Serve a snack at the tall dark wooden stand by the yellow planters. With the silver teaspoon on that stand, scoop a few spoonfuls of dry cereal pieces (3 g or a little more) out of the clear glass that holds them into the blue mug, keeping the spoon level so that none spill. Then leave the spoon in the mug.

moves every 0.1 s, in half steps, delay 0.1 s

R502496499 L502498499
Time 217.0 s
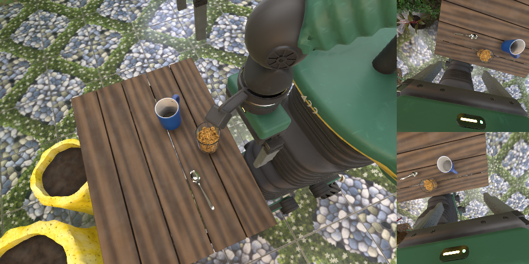C565 R492607380500600500458500591110e561501382 L520613302500600500458500591110e587504295

B498500505
B492500517
B485499532
B479499546
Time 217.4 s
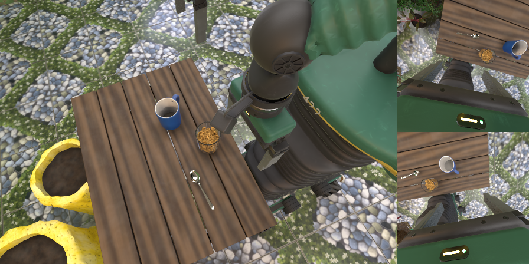C565 R492607377501600500455500589110e561501381 L523613299501600500455500589110e590504295

R511494501 B474498557
B471498564
B470498567
B471498565
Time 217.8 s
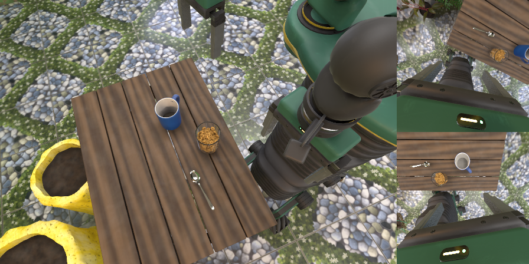C565 R499606362500600500440500580110e565501379 L544613291500600500440500580110e608504298

B473498558
B478498548
B484499535
L498498501 B492500519
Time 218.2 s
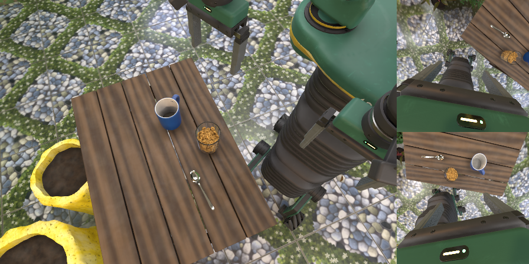C565 R507606350500600500427500569110e569501377 L563613287500600500427500569110e626504305

hold
hold
hold
hold
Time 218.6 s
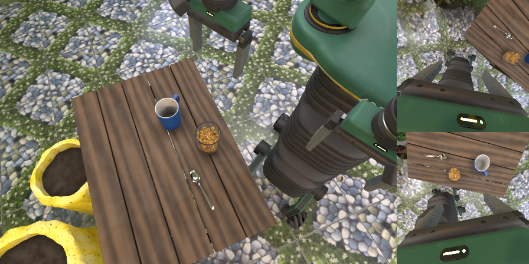C565 R507607348500600500426500567110e570501376 L564613287500600500426500567110e629504307

R505496503
hold
hold
hold
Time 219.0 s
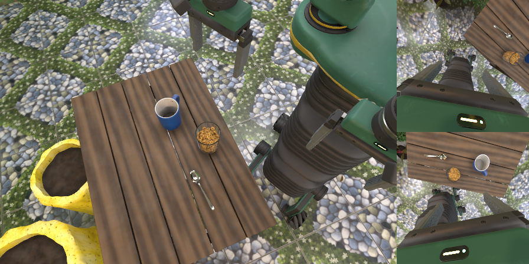C565 R508607348500600500426500567110e570501376 L565613287500600500426500567110e629504307

R503502495500496500460 L499500503499506503490
R503508489503492501460 L496504506500516506500
R501518478504486501460 L491512511499528509500
R500528468504480501460 L484520514498538513500
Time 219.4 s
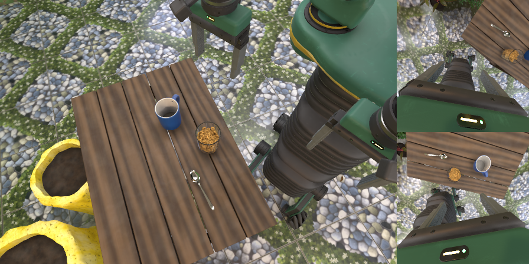C565 R507608347500600501423499564086e569501375 L563614288497600500432498573100e629504307

R497540459506472500460 L480522517499544515500
R494548451507468502468 L478522518499546517500
R492554446508464504500 L477524518498546520500
R494558443508464504500 L477524520498544520500
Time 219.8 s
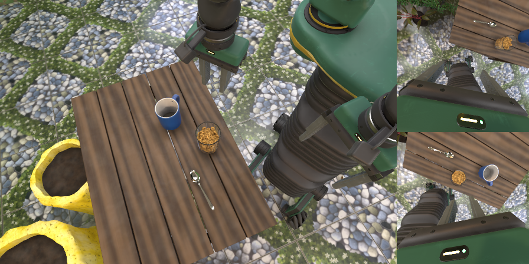C565 R506618337499600506411496546032e562503368 L558619292486599502460493591100e629504306

R495558441508464504500 L477524520498544520500
R496556442506464504500 L475526521498544520500
R493554441506464504500 L474530523496544520500
R493554441506466504500 L473532526497544522500
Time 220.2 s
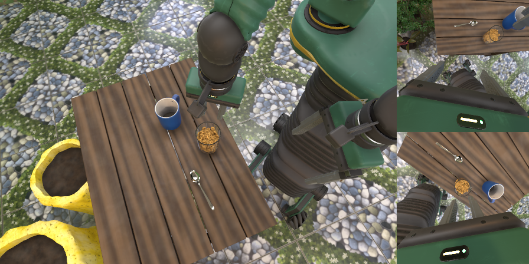C565 R504631325495599512402493521032e553510356 L553626296474596507493491599100e627505304

R495556441506468504500 L469534527498544526500
R495556441504470505500 L466538530499542528500
R494552443504472505500 L458546537499538530500
R493548448502472506500 L449552544501532535500
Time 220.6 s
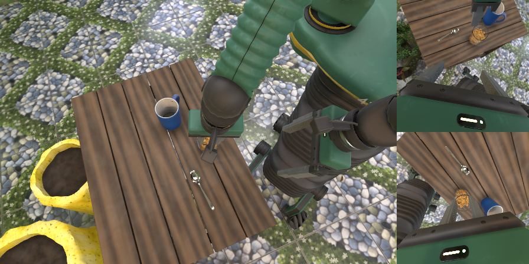C565 R502644312490598515401490497032e547519343 L545634302460590515526495596100e622510293

R494550449502472506500 L443558551504522539500
R496552449504474505500 L440558554508510542500
R492552446503474508500 L439558550509502541500
R492550446503474508500 L439560545511496540500
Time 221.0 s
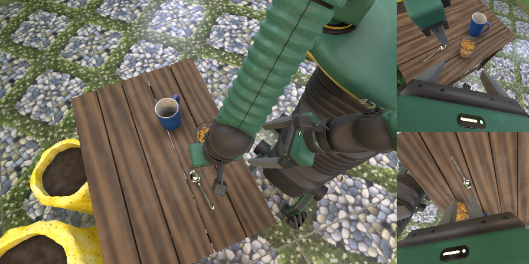C565 R500656301484598515404488477032e544529333 L533648313440576525540502592100e612529270

R493550448502474506500 L441562545511492540500
R492550452502476506500 L443562544513486538500
R494544458500478506500 L449556538515480533500
R495532466499482504500 L460546532516478528500
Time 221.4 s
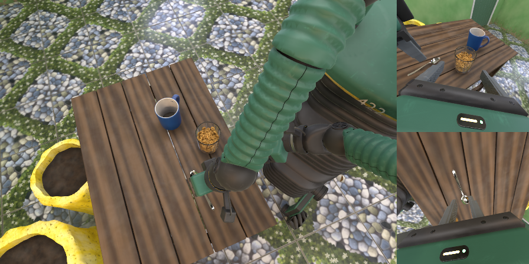C565 R498668289477596514410485459032e543541324 L520661322421555525532504595100e602564257

R497520478499488504500 L476532523511484522500
R499510485499494503500 L488518515507488515500
R500502494 L496508508504494507500
hold
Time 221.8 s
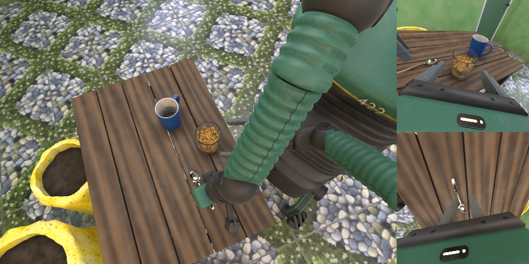C565 R497672284474596512414483452032e543547320 L514668326412543519521500598100e599587259

L501498502
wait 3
R503496501 L503496501
R503494501
L503496501
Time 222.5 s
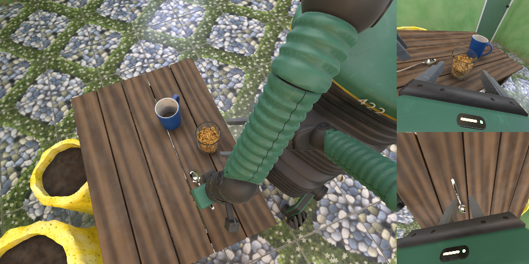C565 R497672285474596512414483452032e543547320 L514668326411542519521500598100e599588259

R503496501 L503496501
hold
hold
R504506501504498494490 L489502504500500500495
R510516499507498489500 L475510506
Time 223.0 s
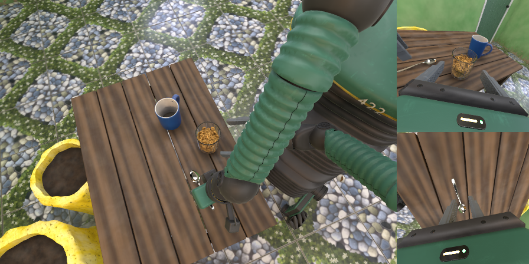C565 R497672285474596512414483452032e543547320 L515667326411542519521500598100e599588259

R512528498509498484500 L460518511
R511538496511498482500 L451522512e481528525
R508538499508500485500 L451520510
R506534500503500491500 L457518510500498500500
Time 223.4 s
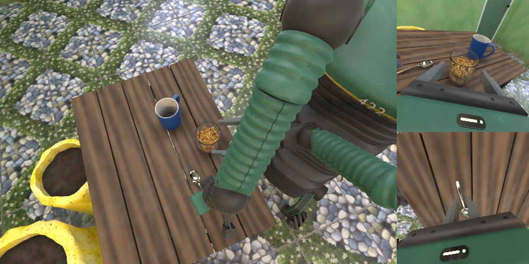C565 R499678284485597518414495450022e538556320 L506671328411542519521500598095e596592263

R504524501 L465514509
R504518501500500500500 L473512507
R503514501 L477508506
R502512499 L481508506
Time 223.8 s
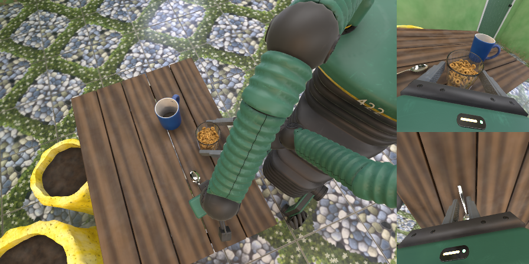C565 R500685284489597520413500450022e536563319 L498675330411542519520500598095e592595269

R502506499 L491504503
hold
hold
R501500502500500500478 L502498499500500500460
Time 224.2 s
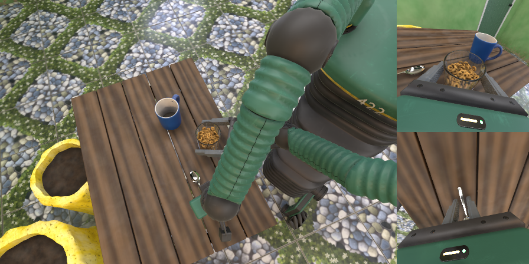C565 R500686284489597520413500450022e536565319 L495677331411542519521500598095e591597271

L500498500500500500460
R501500502 L500498500500500500460
R503500503 L503496501500500500460
L503496501500500500490
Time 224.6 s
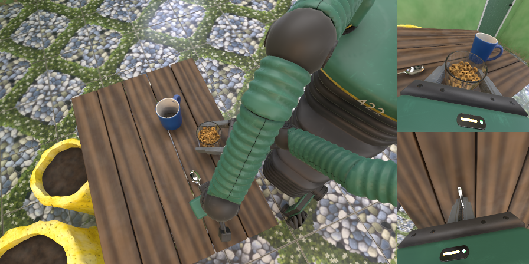C565 R500686284489597519413500450007e536565319 L495677331411542519521500598077e591597271

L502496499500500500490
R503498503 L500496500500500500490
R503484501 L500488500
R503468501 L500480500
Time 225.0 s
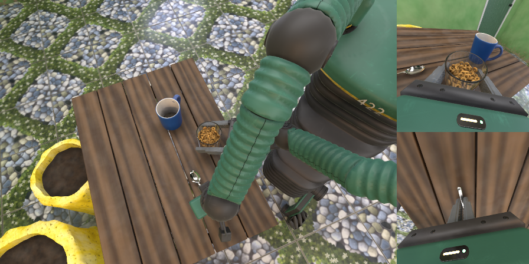C565 R500686284489597519413500450007e536564319 L495677331411542519520500598077e591597271

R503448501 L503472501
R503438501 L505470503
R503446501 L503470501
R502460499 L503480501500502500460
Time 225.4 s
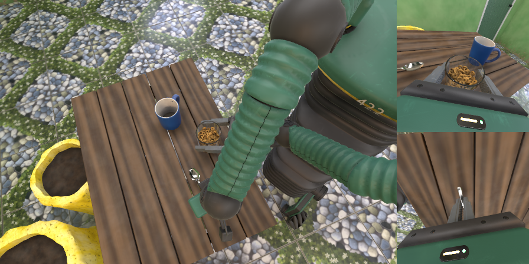C565 R500677284489597519413500450007e537557320 L495673330411542519520500598079e591593270

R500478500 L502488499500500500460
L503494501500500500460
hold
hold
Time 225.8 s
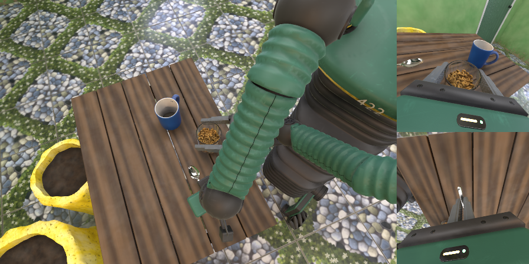C565 R500673284489597520413500450007e537554321 L495670330411542519520499598081e591591269

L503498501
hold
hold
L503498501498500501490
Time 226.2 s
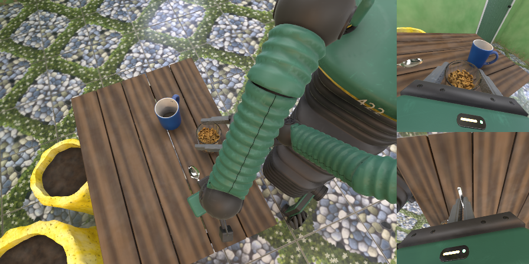C565 R500673284489597520413500450007e537554321 L495670331411542519521499598079e591591269

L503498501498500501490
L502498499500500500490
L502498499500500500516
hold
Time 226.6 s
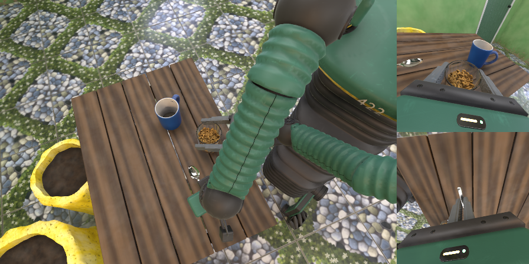C565 R500673284489597520413500450007e537554321 L495670331411542519521499598079e591591269

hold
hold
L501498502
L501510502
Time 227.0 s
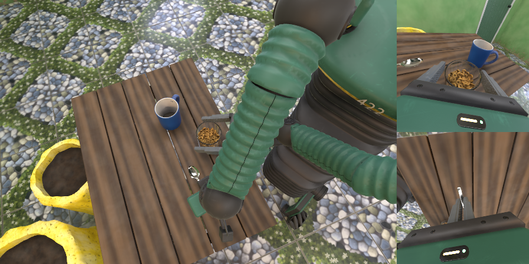C565 R500673284489597520413500450007e537554321 L495670330411542519521500598095e591591269

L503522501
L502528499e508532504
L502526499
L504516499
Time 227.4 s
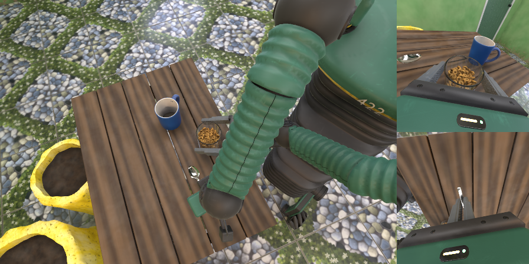C565 R500673284489597520413500450007e537554321 L495675331411542519521500598095e591595270

hold
hold
hold
L502496499500500500460
L500496500500500500460
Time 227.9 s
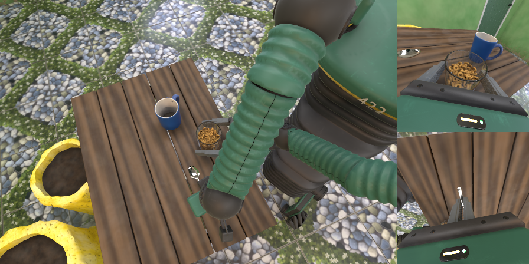C565 R500673284489597520413500450007e537554321 L495677331411542519521500598095e592597271

L503496501500500500460
L503496501500500500460
L503496501500500500490
L503496501500500500490
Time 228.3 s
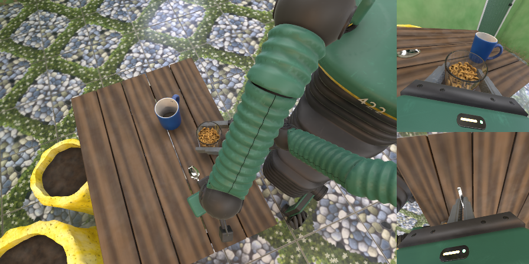C565 R500673284489597520413500450007e537554321 L495677331411542519521500598076e592597271

L503496501500500500490
hold
L503492501
L503484501
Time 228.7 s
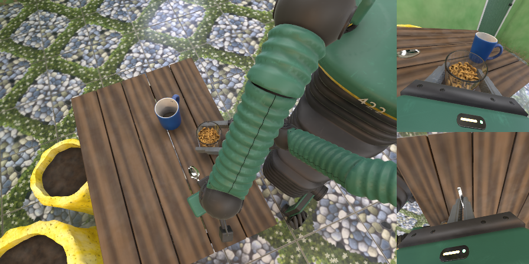C565 R500673284489597520413500450007e537554321 L495677331411542519521500598076e591597271

L500474500
L500468500
L502468499
L502472499
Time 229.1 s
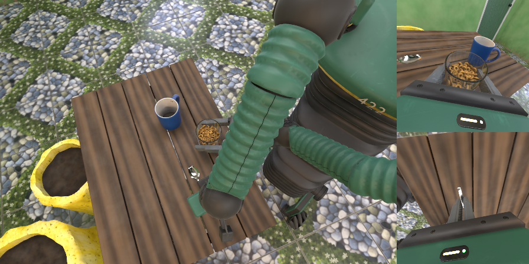C565 R500673284489597520413500450007e537554321 L495673331412543519521500598076e591594270

L502478499
hold
hold
hold
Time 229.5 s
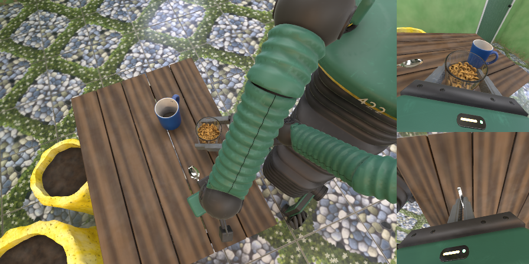C565 R500673284489597520413500450007e537554321 L495670331411543519521500598076e591591270

R495486497500510500500 L500496500
R485474494499522498500 L500496500498498501500
R479470494499532496500 L499496503
R477470493499536496500 L497496505498498501500
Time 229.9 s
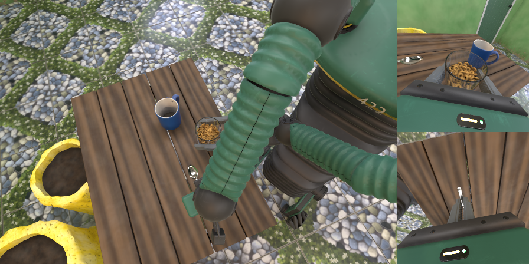C565 R497670283492598520408501460007e536554322 L494670330411542518520501598076e591591270

R473468494497538497500 L497496503498498501500
R472468499497538497500 L497494503497498499500
R472468503497538497500 L497494503497498499500
R470468506497538499500 L496494506496496501500
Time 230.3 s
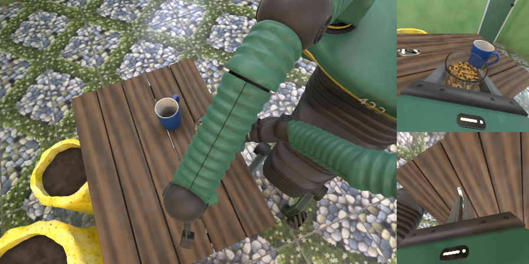C565 R491664282501598519401503487007e532557323 L493670331411543516519502598076e589590272

R471470508497538499500 L495494504496496501500
R472472509499538498500 L495494504496496499500
R472474511499538498500 L492494503496496499500
R472474516497538499500 L492494503494496500500
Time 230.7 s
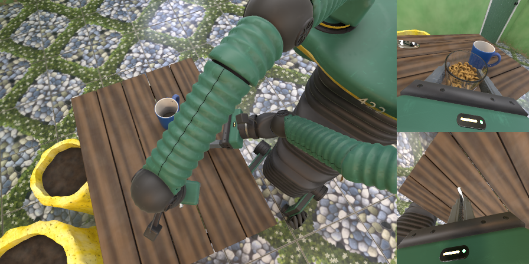C565 R484658283507598517401505516007e528560326 L491670332411543512516505599076e587590275

R472474518498538501500 L492494503494496500500
R471474520500538500500 L492496503496494499500
R473478521500538500500 L492494501496494499500
R472478524500538500500 L494494500494496500500
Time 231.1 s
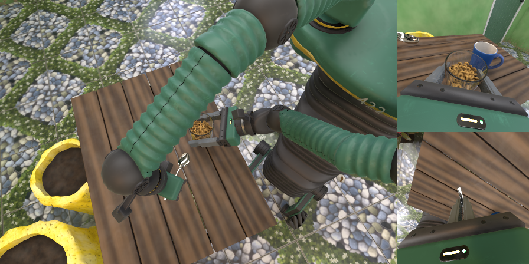C565 R477653287512598513410505543007e524562329 L489670333411544507512509599076e585589279

R475478525499538503500 L493494498494496500500
R476478529499538503500 L493494498494496500500
R478476530499538503500 L495494497494496500500
R479476532499538503500 L495494497494496500500
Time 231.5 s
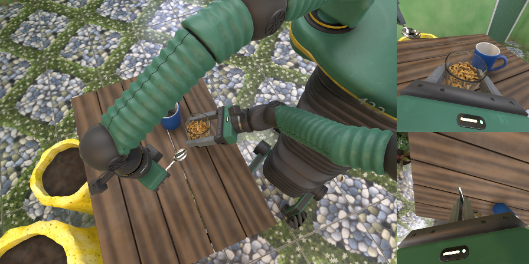C565 R470649293514599509426505567007e521561334 L486670332411545503509513599076e583588282

R482478534497538503500 L494494496494496500500
R484480533497538503500 L496494495494496500500
R486480534499538504500 L496496495494496500500
R489482535499538504500 L496496495494496500500
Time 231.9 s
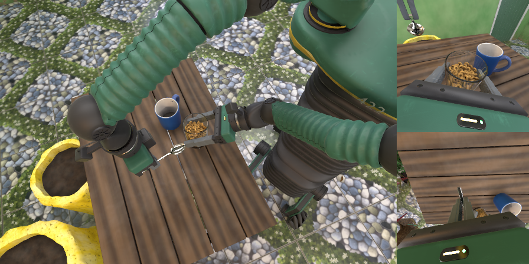C565 R466646300514599503448505585007e519554339 L485670331411545498507518598076e582588285

R489482537499538504500 L498494494493496498500
R490482539499538504500 L498494494e496504508
R492482540499536504500 L496494495494498500500
R497482541499536504500 L496494493494496500500
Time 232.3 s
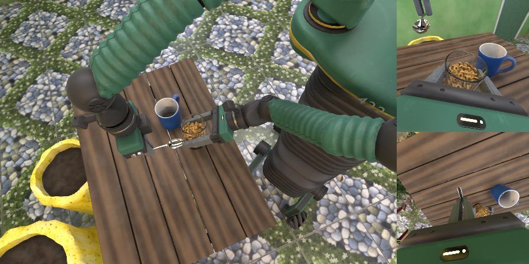C565 R463643308511599499474504597007e520546344 L483670330411545494504522597076e581587287

R499482540499538504500 L496494495494496500500
R499484540499538504500 L497496497494498500500
R501486540499538504500 L496496495494498500500
R504488543499538504500 L497496492494496500500
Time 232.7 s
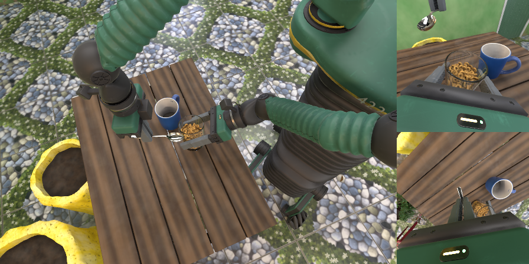C565 R462640317507600496502504600007e522538348 L482670329411545490502527596076e580588290

R506490542499538504500 L498496494494496500500
R508492544501538504500 L498496494492498501500
R509492541501538502500 L496494493492498501500e498508507
R511494540501538504500 L497494492494498500500
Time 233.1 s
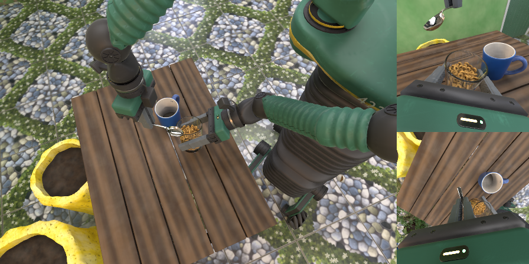C565 R463639326502600494531505595007e525531351 L480670328411544485500532595076e579588292

R515496537503538503500 L497494492494496500500e501514502
R516496537503538503500 L496494493494496500500
R518498536503538503500 L497496492494498500500e503518501
R520500535503536501500 L497496492494498500500
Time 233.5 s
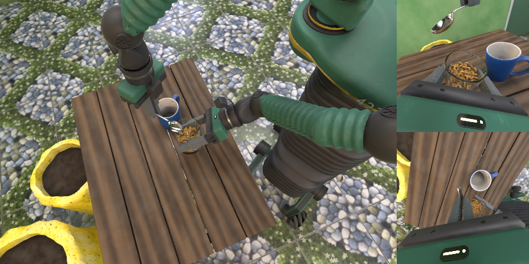C565 R465639334498600495557505582007e529527353 L479670326412544481498537593076e579590293

R521502533503536501500 L499496490494498500500e503516501
R523502532503538503500 L497494492494498500500
R525502530503538503500 L499494492494498500500
R527502529503538503500 L501494496e501510502
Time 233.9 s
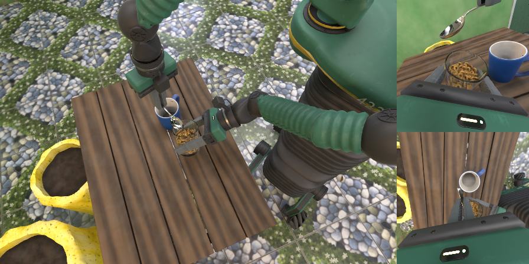C565 R469641341496600498577505563007e533523352 L477670324412543478497541591076e580593293

R528504527505538503500 L501494496496500499500
R528504522505538503500 L501494496496498499500e503512501
R530506520504538501500 L501496496496498501500
R529506518504536501500 L501496496
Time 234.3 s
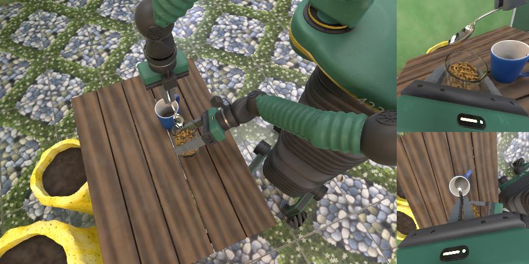C565 R475642346494600502592505539007e537521350 L477670323413543475496544590076e580594293

R521504512503522501500 L501494497498500501500
L502494499
R503496501
hold
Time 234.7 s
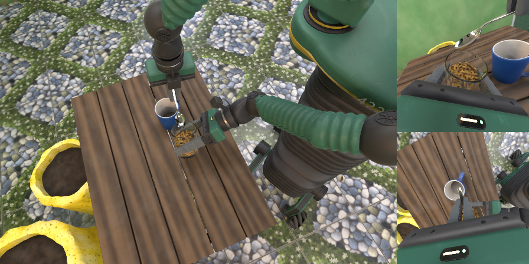C565 R478644348494600505596505526007e539521348 L477670323413542475496545589076e580595293

hold
hold
R504496499 L504494501
R506496498
L504494499
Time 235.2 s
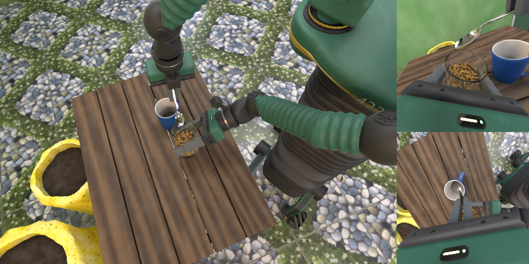C565 R478644348494600505596505526007e539521348 L477670323413542475496545589076e580595293

hold
hold
hold
R509498503501510502500
R513500506501516502500 L504494499498500501500
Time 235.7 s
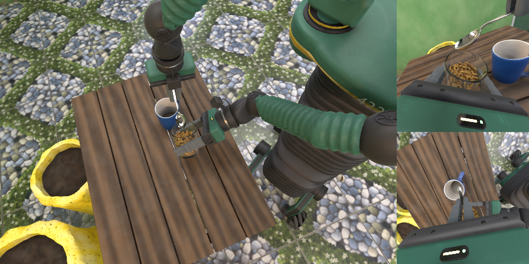C565 R478644348494600505597505525007e539521348 L477670323413542475496545589076e580595293

R512498504501512502500
L502496499
L502496499
hold
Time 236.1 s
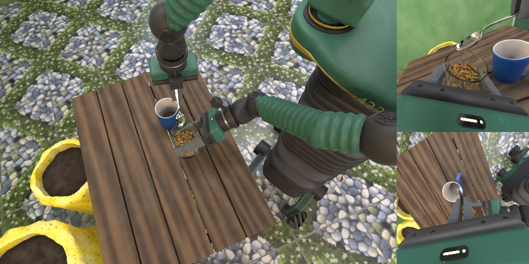C565 R479644349493600505598506518007e540520347 L477670322413542475496545589076e580595293

R503496501502500499500
R503490508513500500500
R504482511522500503500
R504476511532500506500
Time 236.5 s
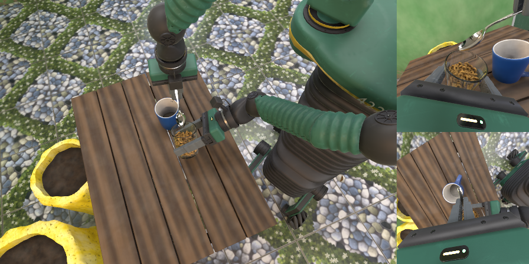C565 R479643350493599511598504519007e541521346 L477670322413542475496545589076e580595293

R504476511536500507500
R503480509538500506500
R501482504540500508500
R501486496540500508500
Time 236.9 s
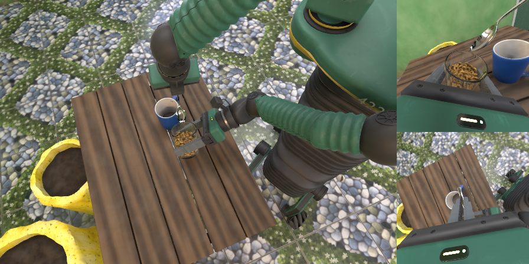C565 R479639352490593536598503520007e547525334 L477670322413542475496545589076e580595293

R504490488539500508500
R507498483538500506500
R508508479536500507500
R506524481525500504500
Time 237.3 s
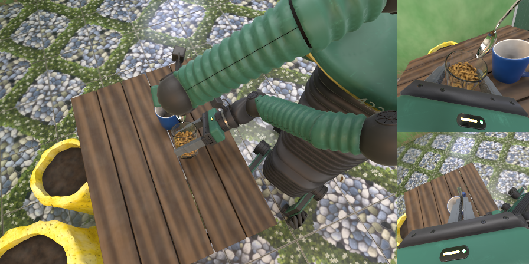C565 R480639349486578560598502520007e553538320 L477670322413542475496545589076e580595293

R507534483511500503500
R508534485
R506528485498498501500
R506524487494498500500
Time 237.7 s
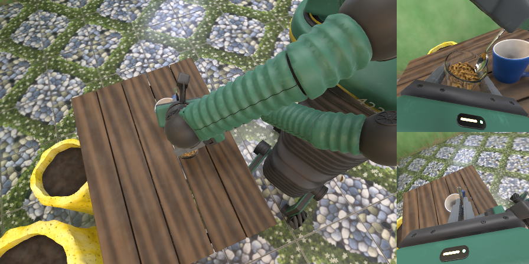C565 R480646345485573567598502520007e554550313 L477670322413542475496545589076e580595294

R507522489489500499500
R506522492487500498500
R504522492484500497500
R503522491480500496500
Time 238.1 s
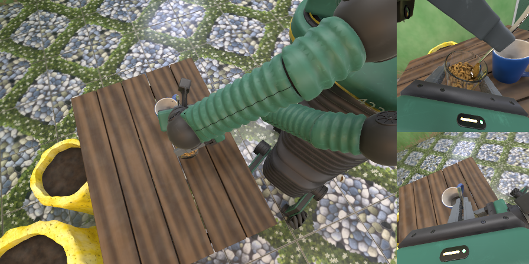C565 R481652343485577561598502521007e553551313 L477670322413542475496545589076e580595294

R504520488475500496500
R506516492471500495500
R506512492466500494500
R504508494464500493500
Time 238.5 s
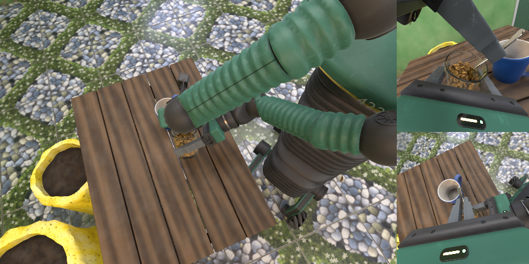C565 R481657341488588546598503520007e549546318 L477670322413542475496545589076e580595294

R503506497462500494500
R504502499462500494500
R504498501464500493500
R504498505463500491500
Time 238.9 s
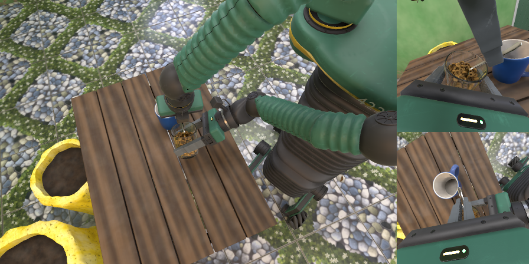C565 R481659340492597521598504519007e541535330 L477670322413542475496545589076e580595293

R501500510461500492500
R499500515462500494500
R499498517464500493500
R499496517466500492500
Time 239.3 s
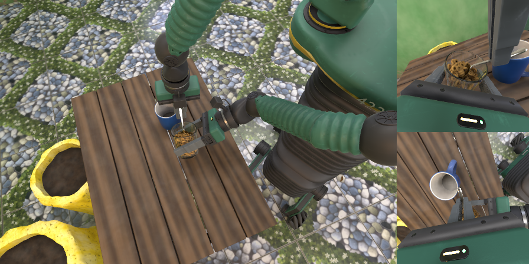C565 R481660342497600495598504518007e530528349 L477670322413542475496545589076e580595293

R499494517468500494500
R500486519473500496500
R500480519478500497500
R500476519484500497500
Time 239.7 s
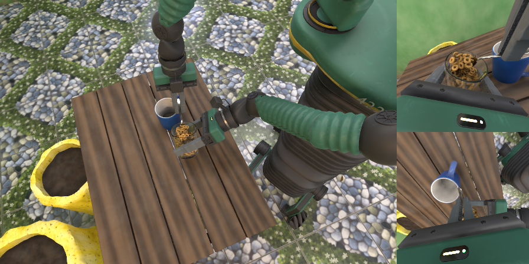C565 R480658346500597474598505517007e523526368 L477670322413542475496545589076e580595293

R501476516491500497500
R501482510
hold
hold
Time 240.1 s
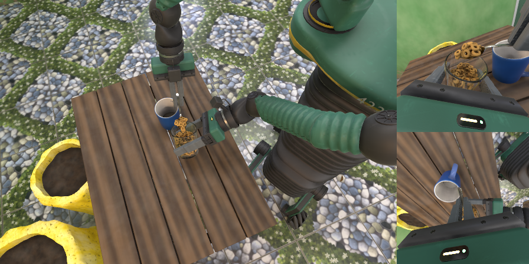C565 R479655349501595468598504517007e523525375 L477670322413542475496545589076e580595293

hold
hold
hold
R494498519498504501500
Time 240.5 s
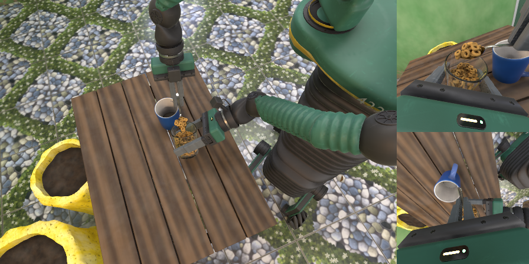C565 R479655349502595468598504517007e523525375 L477670322413542475496545589076e580595293

R482498535498506501500
R473500551498508501500
R467504559500510500500
R466508562503510501500
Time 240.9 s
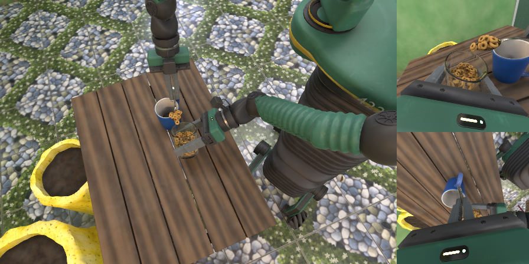C565 R475655357500595467599504512007e522526379 L477670322413542475496545589076e580595293

R466512558504510501500
R473514547509508501500
R482512535516504503500
R492504521527502506500
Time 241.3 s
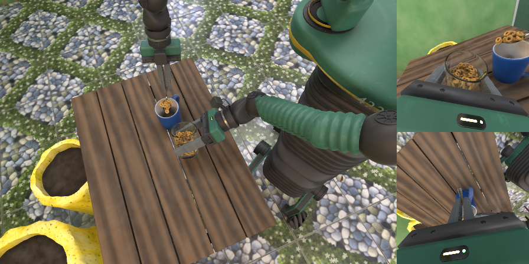C565 R468659369498596472600504506007e518531382 L477670322413542475496545589076e580595293

R501492508535500505500
R502484499539498504500
R503482497539498504500
R503482497539498504500
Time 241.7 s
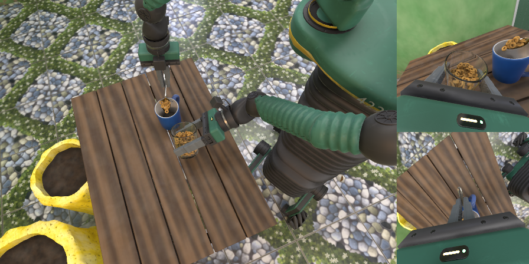C565 R467658371496600496600505508007e520530368 L477670322413542475496545589076e580595293

R503482497541500503500
R503480495541500503500
R504480492539500504500
R505480490539500504500
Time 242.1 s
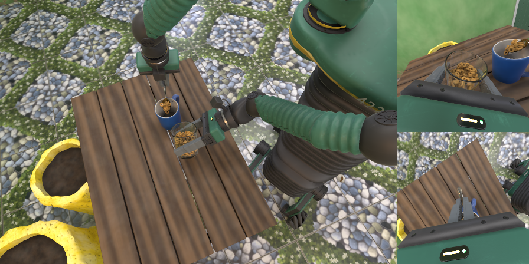C565 R467655370494597524599504509007e526533347 L477670322413542475496545589076e580595293

R504480488541498503500
R504480486541498503500
R503480484540498506500
R505482484538498506500
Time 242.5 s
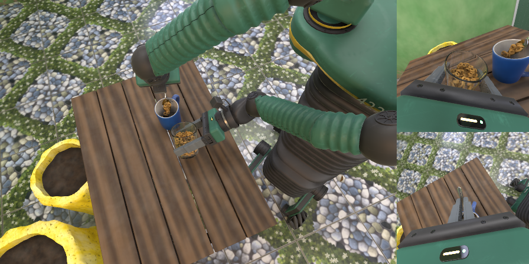C565 R467652367492586551599503511007e534543329 L477670322413542475496545589076e580595293

R505484484539498504500
R504484482539498504500
R504486482537500504500
R505488484533500504500
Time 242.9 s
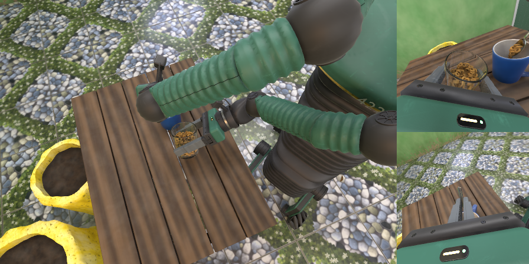C565 R467649363489568572599502513007e540557318 L477670322413542475496545589076e580595293

R504490488527498504500
R504494494515498501500
hold
hold
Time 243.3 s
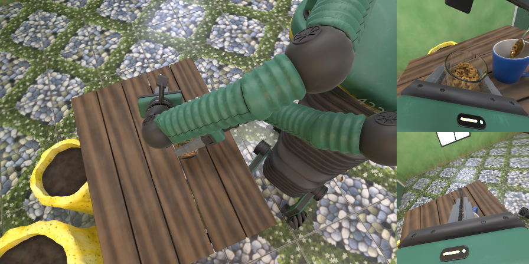C565 R467648361488555582599501514007e543568314 L477670322413542475496545589076e580595293

hold
hold
hold
hold
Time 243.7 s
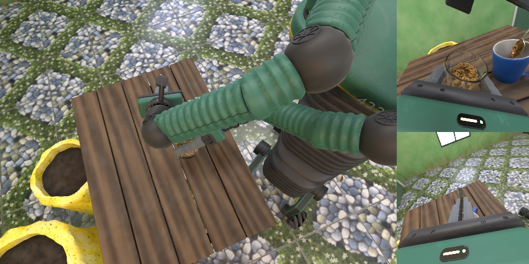C565 R467648361488556582599501514007e543568314 L477670322413542475496545589076e580595293

hold
R505492490513502502500
R506488479527502504500
R506484475533502504500
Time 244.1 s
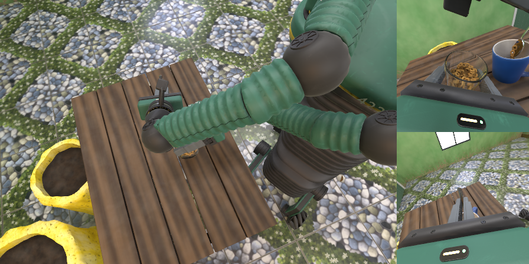C565 R468647359488550585599501513007e542570313 L477670322413542475496545589076e580595293

R507478477530502501500
R506464492513502500500
R503448508491500499500
R501438515477500499500
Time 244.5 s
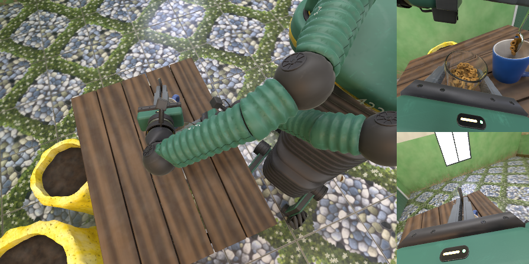C565 R468642356489538592599499513007e542580313 L476670322413542475496545589076e580595293

R504442513470500497500
R511460507467498496500
R521480499465496495500
R537494485465494495500
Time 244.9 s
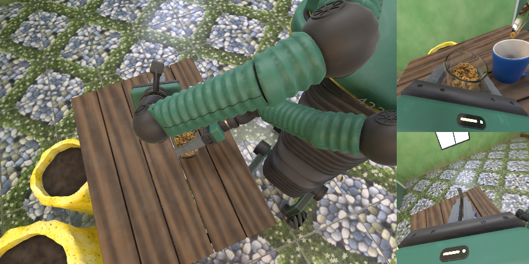C565 R469633358489558581599500514007e546559314 L477670322413542475496545589076e580595293

R551500470466492494500
R554506461473494496500e531438517
R549514456482496497500
R532530462491498499500
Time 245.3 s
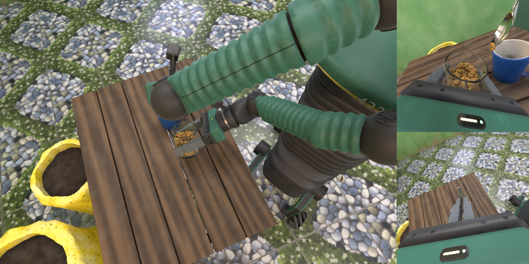C565 R478634352487575565598501519007e553542317 L477670322413541475496545589076e580595293

R514546472
R506546479
R503538482
R502530487496500499500
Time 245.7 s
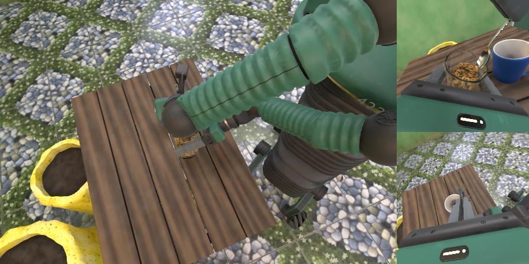C565 R481644346487576564598501519007e554546315 L477670322413542475496545589076e580595294

R505524490494500500500
R503522491491500499500
R503522491489500499500
R504522492487500498500
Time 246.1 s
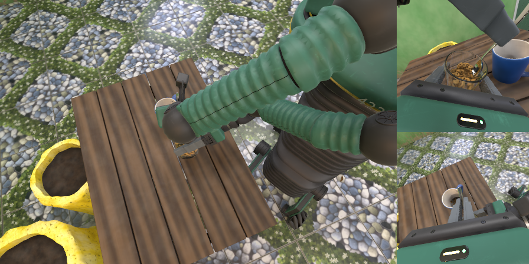C565 R481650343488579560598501519007e552549315 L477670322413542475496545589076e580595294

R504522492482500497500
R506520492478500497500
R507518489473500496500
R508514491468500494500
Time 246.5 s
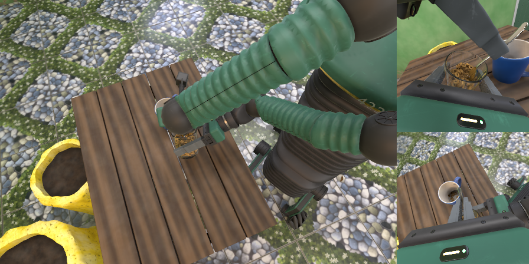C565 R481655341489587549598502519007e549546317 L477670322413542475496545589076e580595294

R506510492466500494500
R504506494464500493500
R503504497464500493500
R504502499464500493500
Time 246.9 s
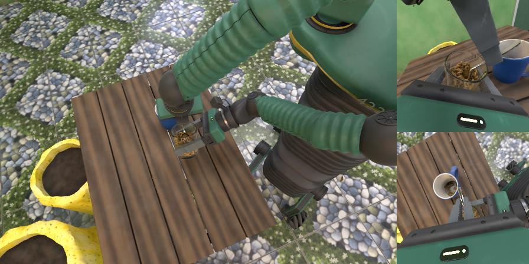C565 R482658340493596526598502518007e542537326 L477670322413542475496545589076e580595293

R503500501462500494500
R503498508462500494500
R502498512464500493500
R501496516466500492500
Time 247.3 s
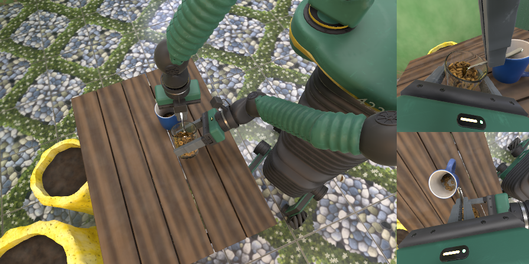C565 R482659341497600500598503518007e533529343 L477670322413542475496545589076e580595293

R499496517466500494500
R499494517466500494500
R500490519471500495500
R501484521475500496500
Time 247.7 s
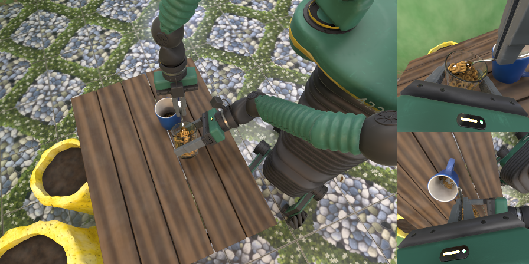C565 R481659344501597477598503517007e524527363 L477670322413542475496545589076e580595293

R501480521480500496500
R501476521484500497500
R499476517491500499500
R501482510496500499500
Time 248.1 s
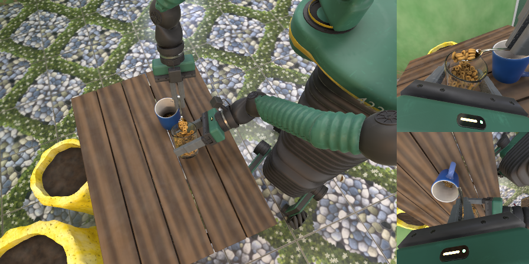C565 R480655349503593464599503517007e522526376 L477670322413542475496545589076e580595293

hold
hold
hold
hold
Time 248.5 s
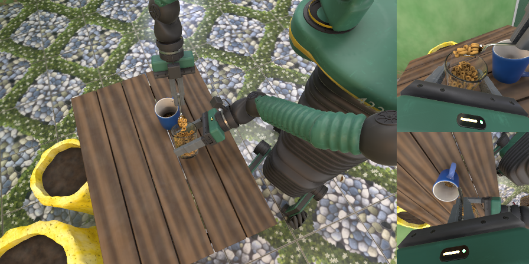C565 R480654349503593463599503517007e522526378 L477670322413542475496545589076e580595293

hold
R493498517498502501500
R482500535498506501500
R473502551497508499500
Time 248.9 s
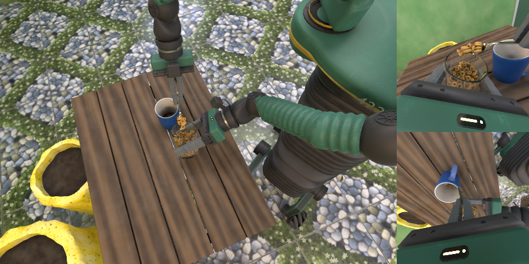C565 R479654352503593462599503516007e522526379 L477670322413542475496545589076e580595293

R467504559497508499500
R464506563500508500500
R465510560503510501500
R472512547509508503500
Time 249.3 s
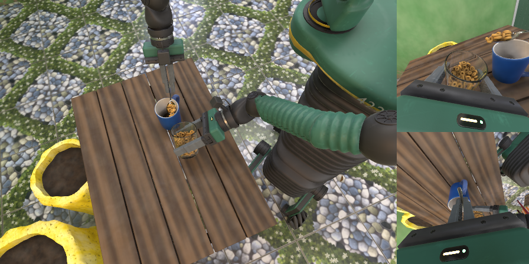C565 R471656364502592461600502510007e519530384 L477670322413542475496545589076e580595293

R481512532516504503500
R493504517528502503500
R500492506535500505500
R504486499539498504500
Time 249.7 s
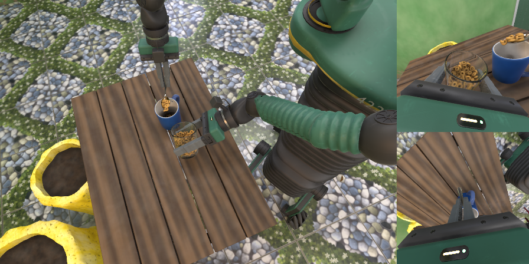C565 R467659371499597475600503507007e517532381 L476670322413542474496545589076e580595293

R504484499539498504500
R503484497539500504500
R504482494539500504500
R504480492541500503500
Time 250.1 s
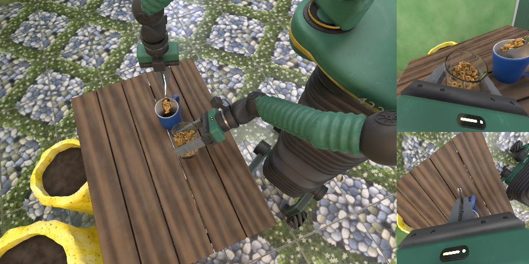C565 R467656370497600503600503508007e522530362 L477670322413542475496545589076e580595293

R503478491541500503500
R504478488539500504500
R504480488539498504500
R504480486539498504500
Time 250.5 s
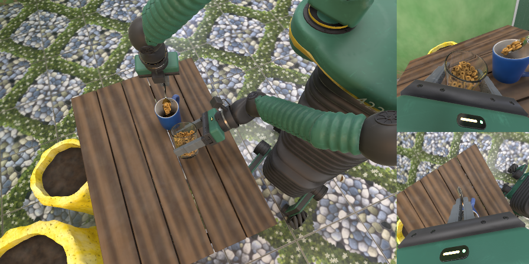C565 R467653368495595531600502509007e529534342 L477670322413542475496545589076e580595293

R505480484540500506500
R504482482540500506500
R504482482539498504500
R504484482539498504500
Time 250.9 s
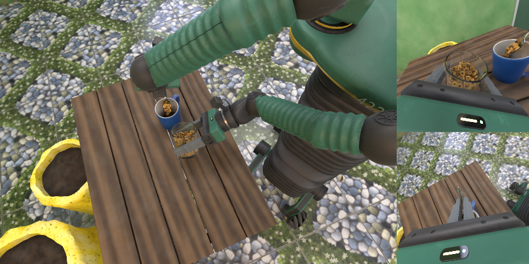C565 R467649365493582556599502510007e536545326 L477670322413542475496545589076e580595293

R506484481539498504500
R506486479539498504500
R504488480537498504500
R505492484533500504500
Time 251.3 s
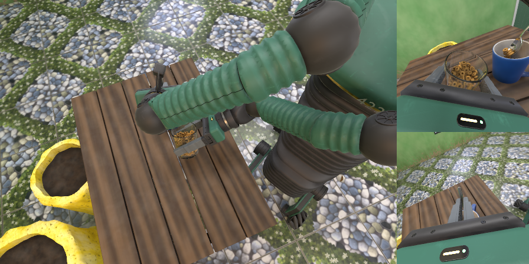C565 R468647360490563577599501512007e541560316 L477670322413542475496545589076e580595293

R506494487526500502500
R506494492515500501500
hold
hold
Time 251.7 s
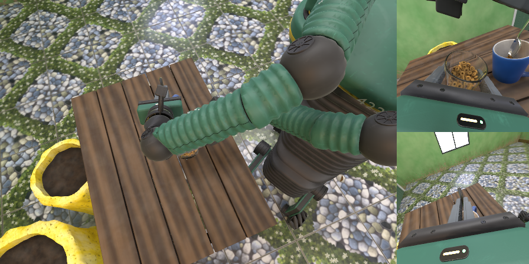C565 R468646357489550586599500512007e542572313 L477670322413542475496545589076e580595293

hold
hold
hold
R502492493513498502500
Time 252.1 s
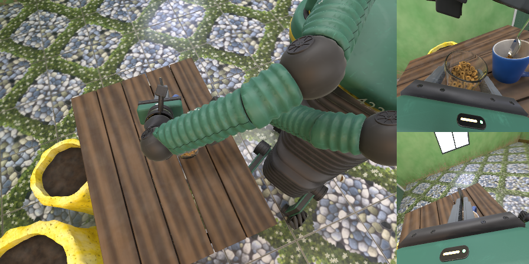C565 R468646358489550586599500512007e542572313 L477670322413542475496545589076e580595293

R503484489524498503500
R502468493511500503500
R502450506492500501500
R503442516476500497500
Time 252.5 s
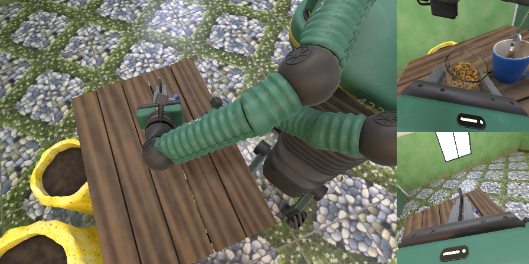C565 R468642356488542590599500513007e542576313 L476670322413542475496545589076e580595293

R506442519469500496500
R514458510465498497500
R522478497465496495500
R541494478465492495500
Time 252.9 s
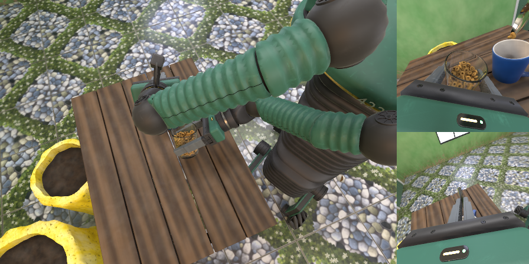C565 R469633359488562577599501515007e546555315 L477670322413542475496545589076e580595293

R554502461467492496500
R552510453478494497500
R538518456489496497500
R522534463
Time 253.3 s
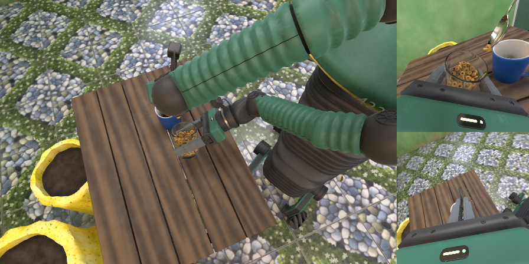C565 R478635351486577563598502520007e554541318 L477670322413541475496545589076e580595293

R511546475497500499500
R506544481
R505536484
R504530488498500501500
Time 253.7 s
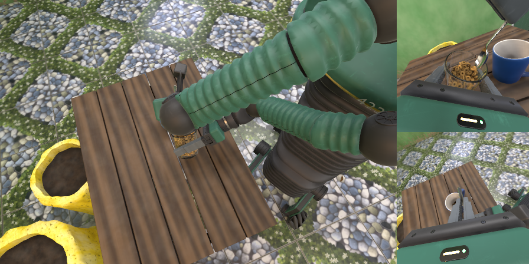C565 R480644345487578562598501520007e554545316 L477670322413542475496545589076e580595294

R505526490494500500500
R506524492491500499500
R506522492489500497500
R506524492485500499500
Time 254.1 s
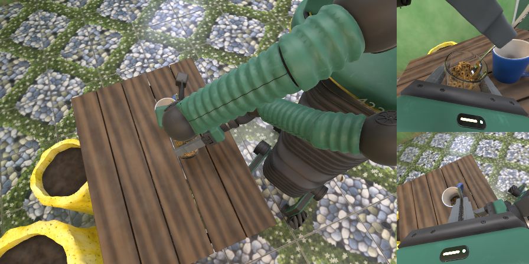C565 R481651343487580558598501520007e552549315 L477670322413542475496545589076e580595294

R505524490482500497500
R505520490477500495500
R506518492473500494500
R506514492469500496500
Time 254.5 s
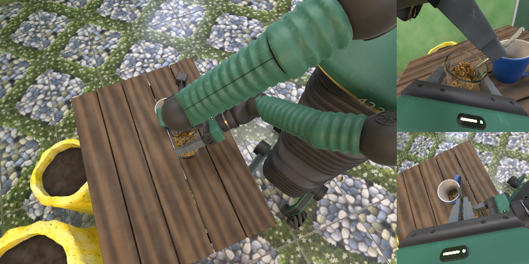C565 R481656341490588546598501519007e548546318 L477670322413542475496545589076e580595294

R506510492465500495500
R506506494462500494500
R503504497462500494500
R503500501464500493500
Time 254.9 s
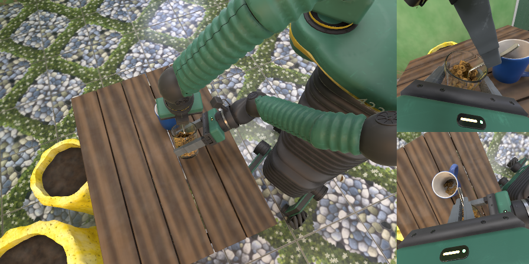C565 R482659339493597522598503519007e541537328 L477670322413542475496545589076e580595293

R503498503464500493500
R503496508464500493500
R500494513464500493500
R501494516466500492500
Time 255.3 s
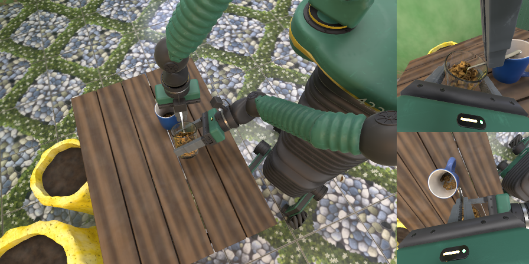C565 R481660340497600497598503518007e531529345 L477670322413542475496545589076e580595293

R501494516468500494500
R499492517471500495500
R500490519473500494500e470506588
R501484521475500496500
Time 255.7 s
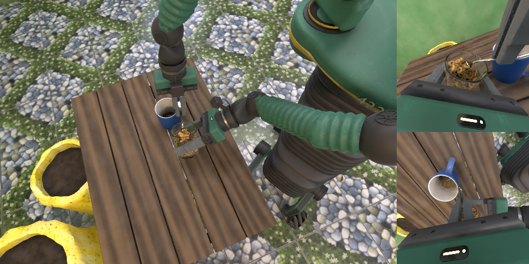C565 R481659344501597475598503517007e523527365 L477670322413542475496545589076e580595293

R499480522480500496500
R501476521484500497500
R501476516489500497500
R503482508
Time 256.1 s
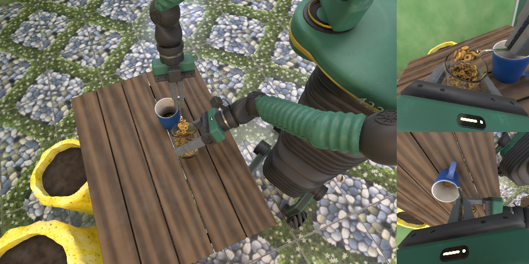C565 R480656349503592462599503517007e521527378 L477670322413542475496545589076e580595293

hold
hold
hold
hold
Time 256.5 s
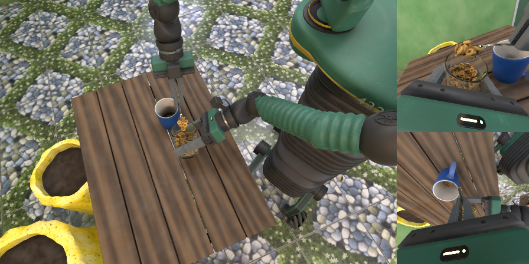C565 R480654349504592461598503517007e522526380 L477670322413542475496545589076e580595293

hold
hold
hold
R503496501
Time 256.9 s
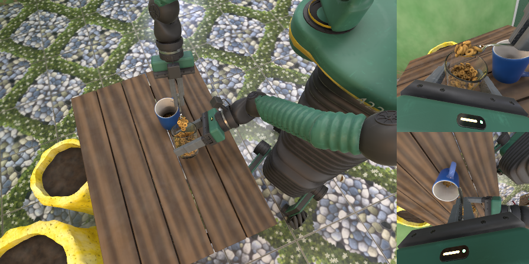C565 R480654349504592461598503517007e522526380 L477670322413542475496545589076e580595293

hold
hold
R493498517500502500500
R482500535498506501500
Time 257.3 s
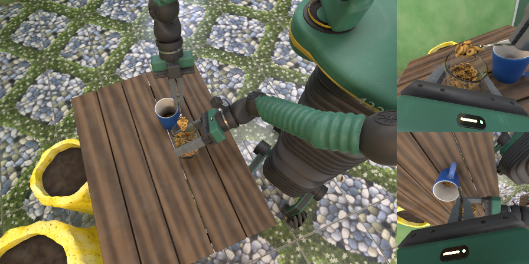C565 R480654349504592461599503517007e522526380 L477670322413542475496545589076e580595293

R474502549498508501500
R466502558498510501500
R465506560500510500500
R466512558503508501500
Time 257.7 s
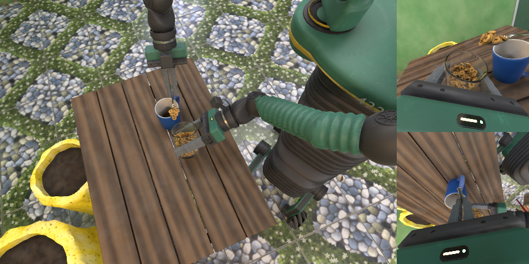C565 R473656361502591460599503511007e519529385 L477670322413542475496545589076e580595293

R472516549509506503500
R481514538516506503500
R492504521527502504500
R499490509535500503500
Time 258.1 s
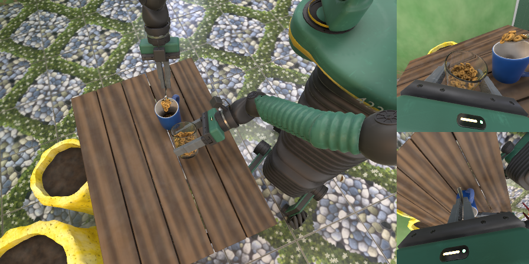C565 R467660370499594467600503506007e516533386 L476670322413542475496545589076e580595293

R502484499539498504500
R503482495539498504500 L504494501502500499500
R503482495539498504500 L511494513508504499500
R503482497539500504500 L518494523517506501500
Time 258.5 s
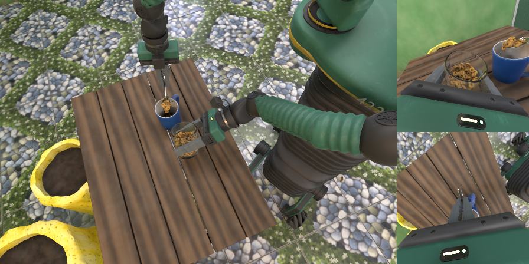C565 R467657370497600494600503508007e520530369 L477670323413542475496544590076e580595293

R504480494539500504500 L527496531526510502500
R503478491539500504500 L533496531530512503500
R503478489539500504500 L539496529532514502500
R504478488539500504500 L540496527532516502500
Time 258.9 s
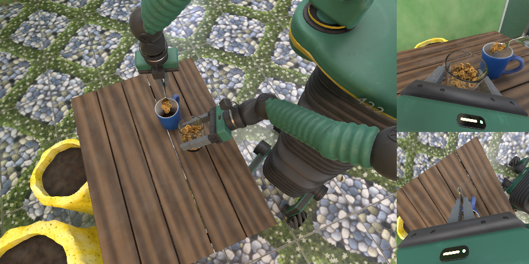C565 R467654369495598521600503509007e526532349 L483670329411545490503526597076e582594286

R504476486539498504500 L546502516530520503500e542520436
R504476486539498504500 L548508505527522504500
R505478484540498506500 L543510496522520503500
R505480484540498506500 L536516494515514501500
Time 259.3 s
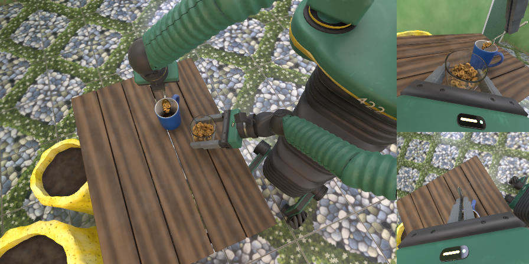C565 R467650366493588547599502511007e533540332 L492671331411544512516505599076e591597272

R503482484539498504500 L522518495507508502500
R503488484537500504500 L508518499
R503496484535500503500 L502516499
R504506486530498503500 L503514501
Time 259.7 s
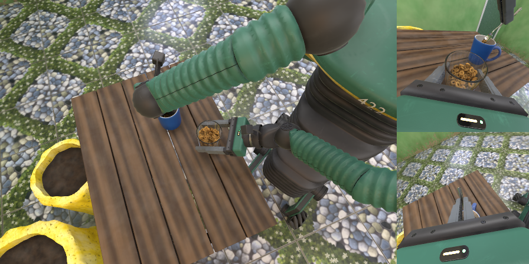C565 R467647362490571570599502512007e539554319 L495676330411542519521500598076e596602267

R504520488518498503500 L504506499
R504532492 L504500499
R504536494500500500500
R504534492
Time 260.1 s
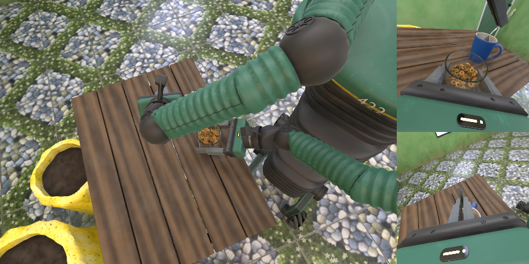C565 R467653360489562577599501513007e540566315 L495677330411542519521500598076e596604268

R502528493496500499500
R503524497494500500500
R504520499491500499500
R504518499489500499500
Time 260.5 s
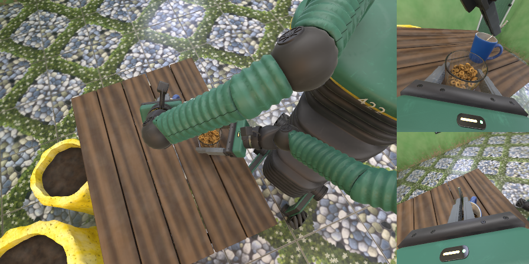C565 R467660359490565576599501513007e539570316 L495677330411542519521500598076e597604268

R502508499
hold
hold
hold
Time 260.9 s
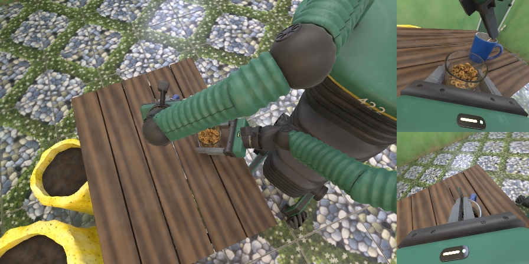C565 R467662358490568573599501513007e538569316 L495677330411542519521500598076e597604268

hold
hold
hold
hold
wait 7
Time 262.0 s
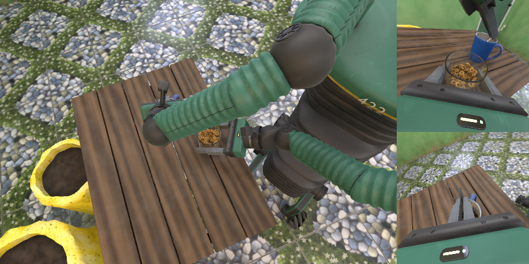C565 R467662358490568573599501513007e538569316 L495677330411542519521500598076e597604268

hold
hold
hold
hold
hold
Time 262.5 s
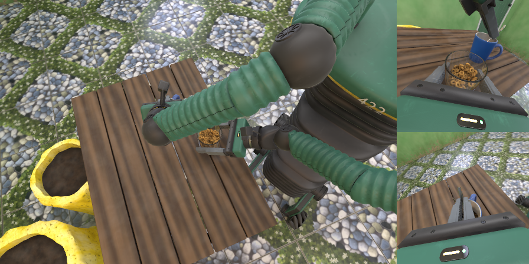C565 R467662358490568573599501513007e538569316 L495677330411542519521500598076e597604268

hold
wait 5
R503498501500500500515 L502498499500500500519
R503498501500500500511
hold
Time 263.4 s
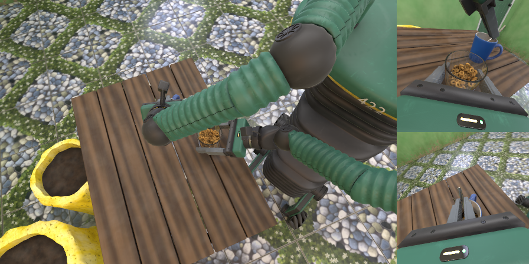C565 R467662359490568573599501513016e538569316 L495677330411542519521500598078e597604268

hold
R503492497 L506494500
R506480487 L518490498
R507468477 L532486496
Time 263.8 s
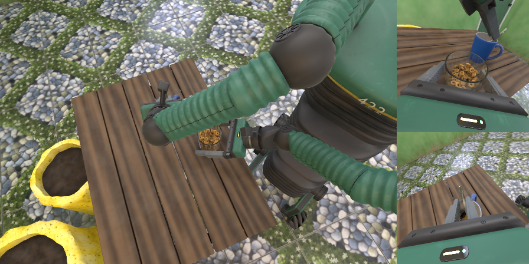C565 R467662358490568573599501513018e538569316 L495677330411542519521500598095e597604267

R508460472 L544476494e520488472
R508454472 L549466488
R507444470 L549460488
R506434468 L546454491
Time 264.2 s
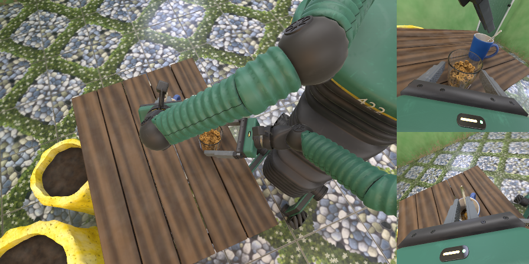C565 R468654353490568573599501513018e540565315 L504673328411542519521500598095e601600262

R507426470 L542448492e520466470
R507428477 L536446494
R506440485 L527456497
R504458492 L516468499
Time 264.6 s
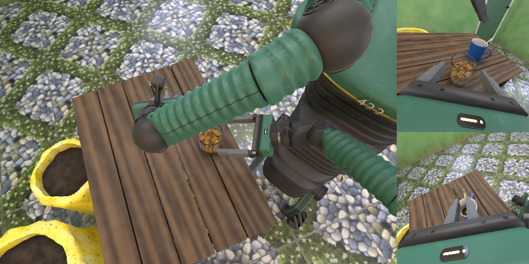C565 R469640346490568573599501513018e544558316 L512663326411542519521500598095e605593255

R502480499
R501492502
hold
hold
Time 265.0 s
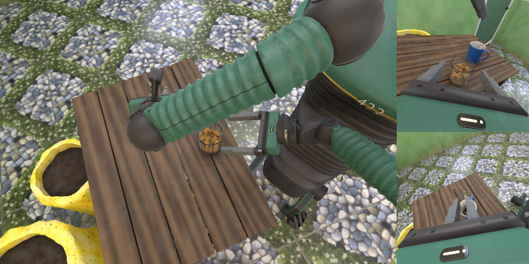C565 R469635345490568573599501513018e545555316 L514660326411542519521500598095e605590254

hold
hold
hold
hold
hold
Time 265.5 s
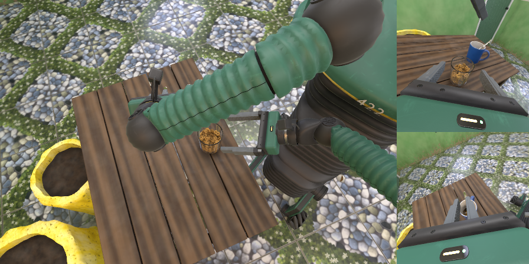C565 R469635345490568573599501513018e544555316 L514660326411542519521500598095e605590254

hold
hold
hold
hold
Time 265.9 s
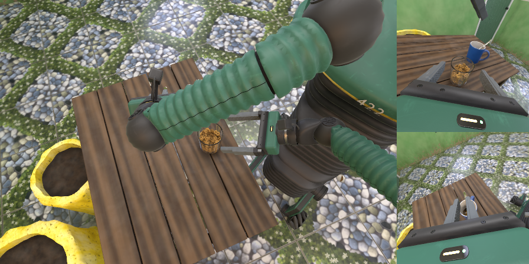C565 R469635345490568573599501513018e544555316 L514660326411542519521500598095e605590254

hold
hold
hold
hold
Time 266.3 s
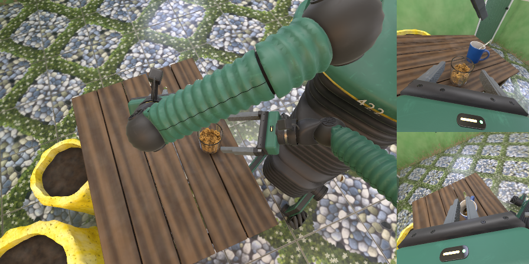C565 R469635345490568573599501513018e544555316 L514660326411542519521500598095e605590254

done
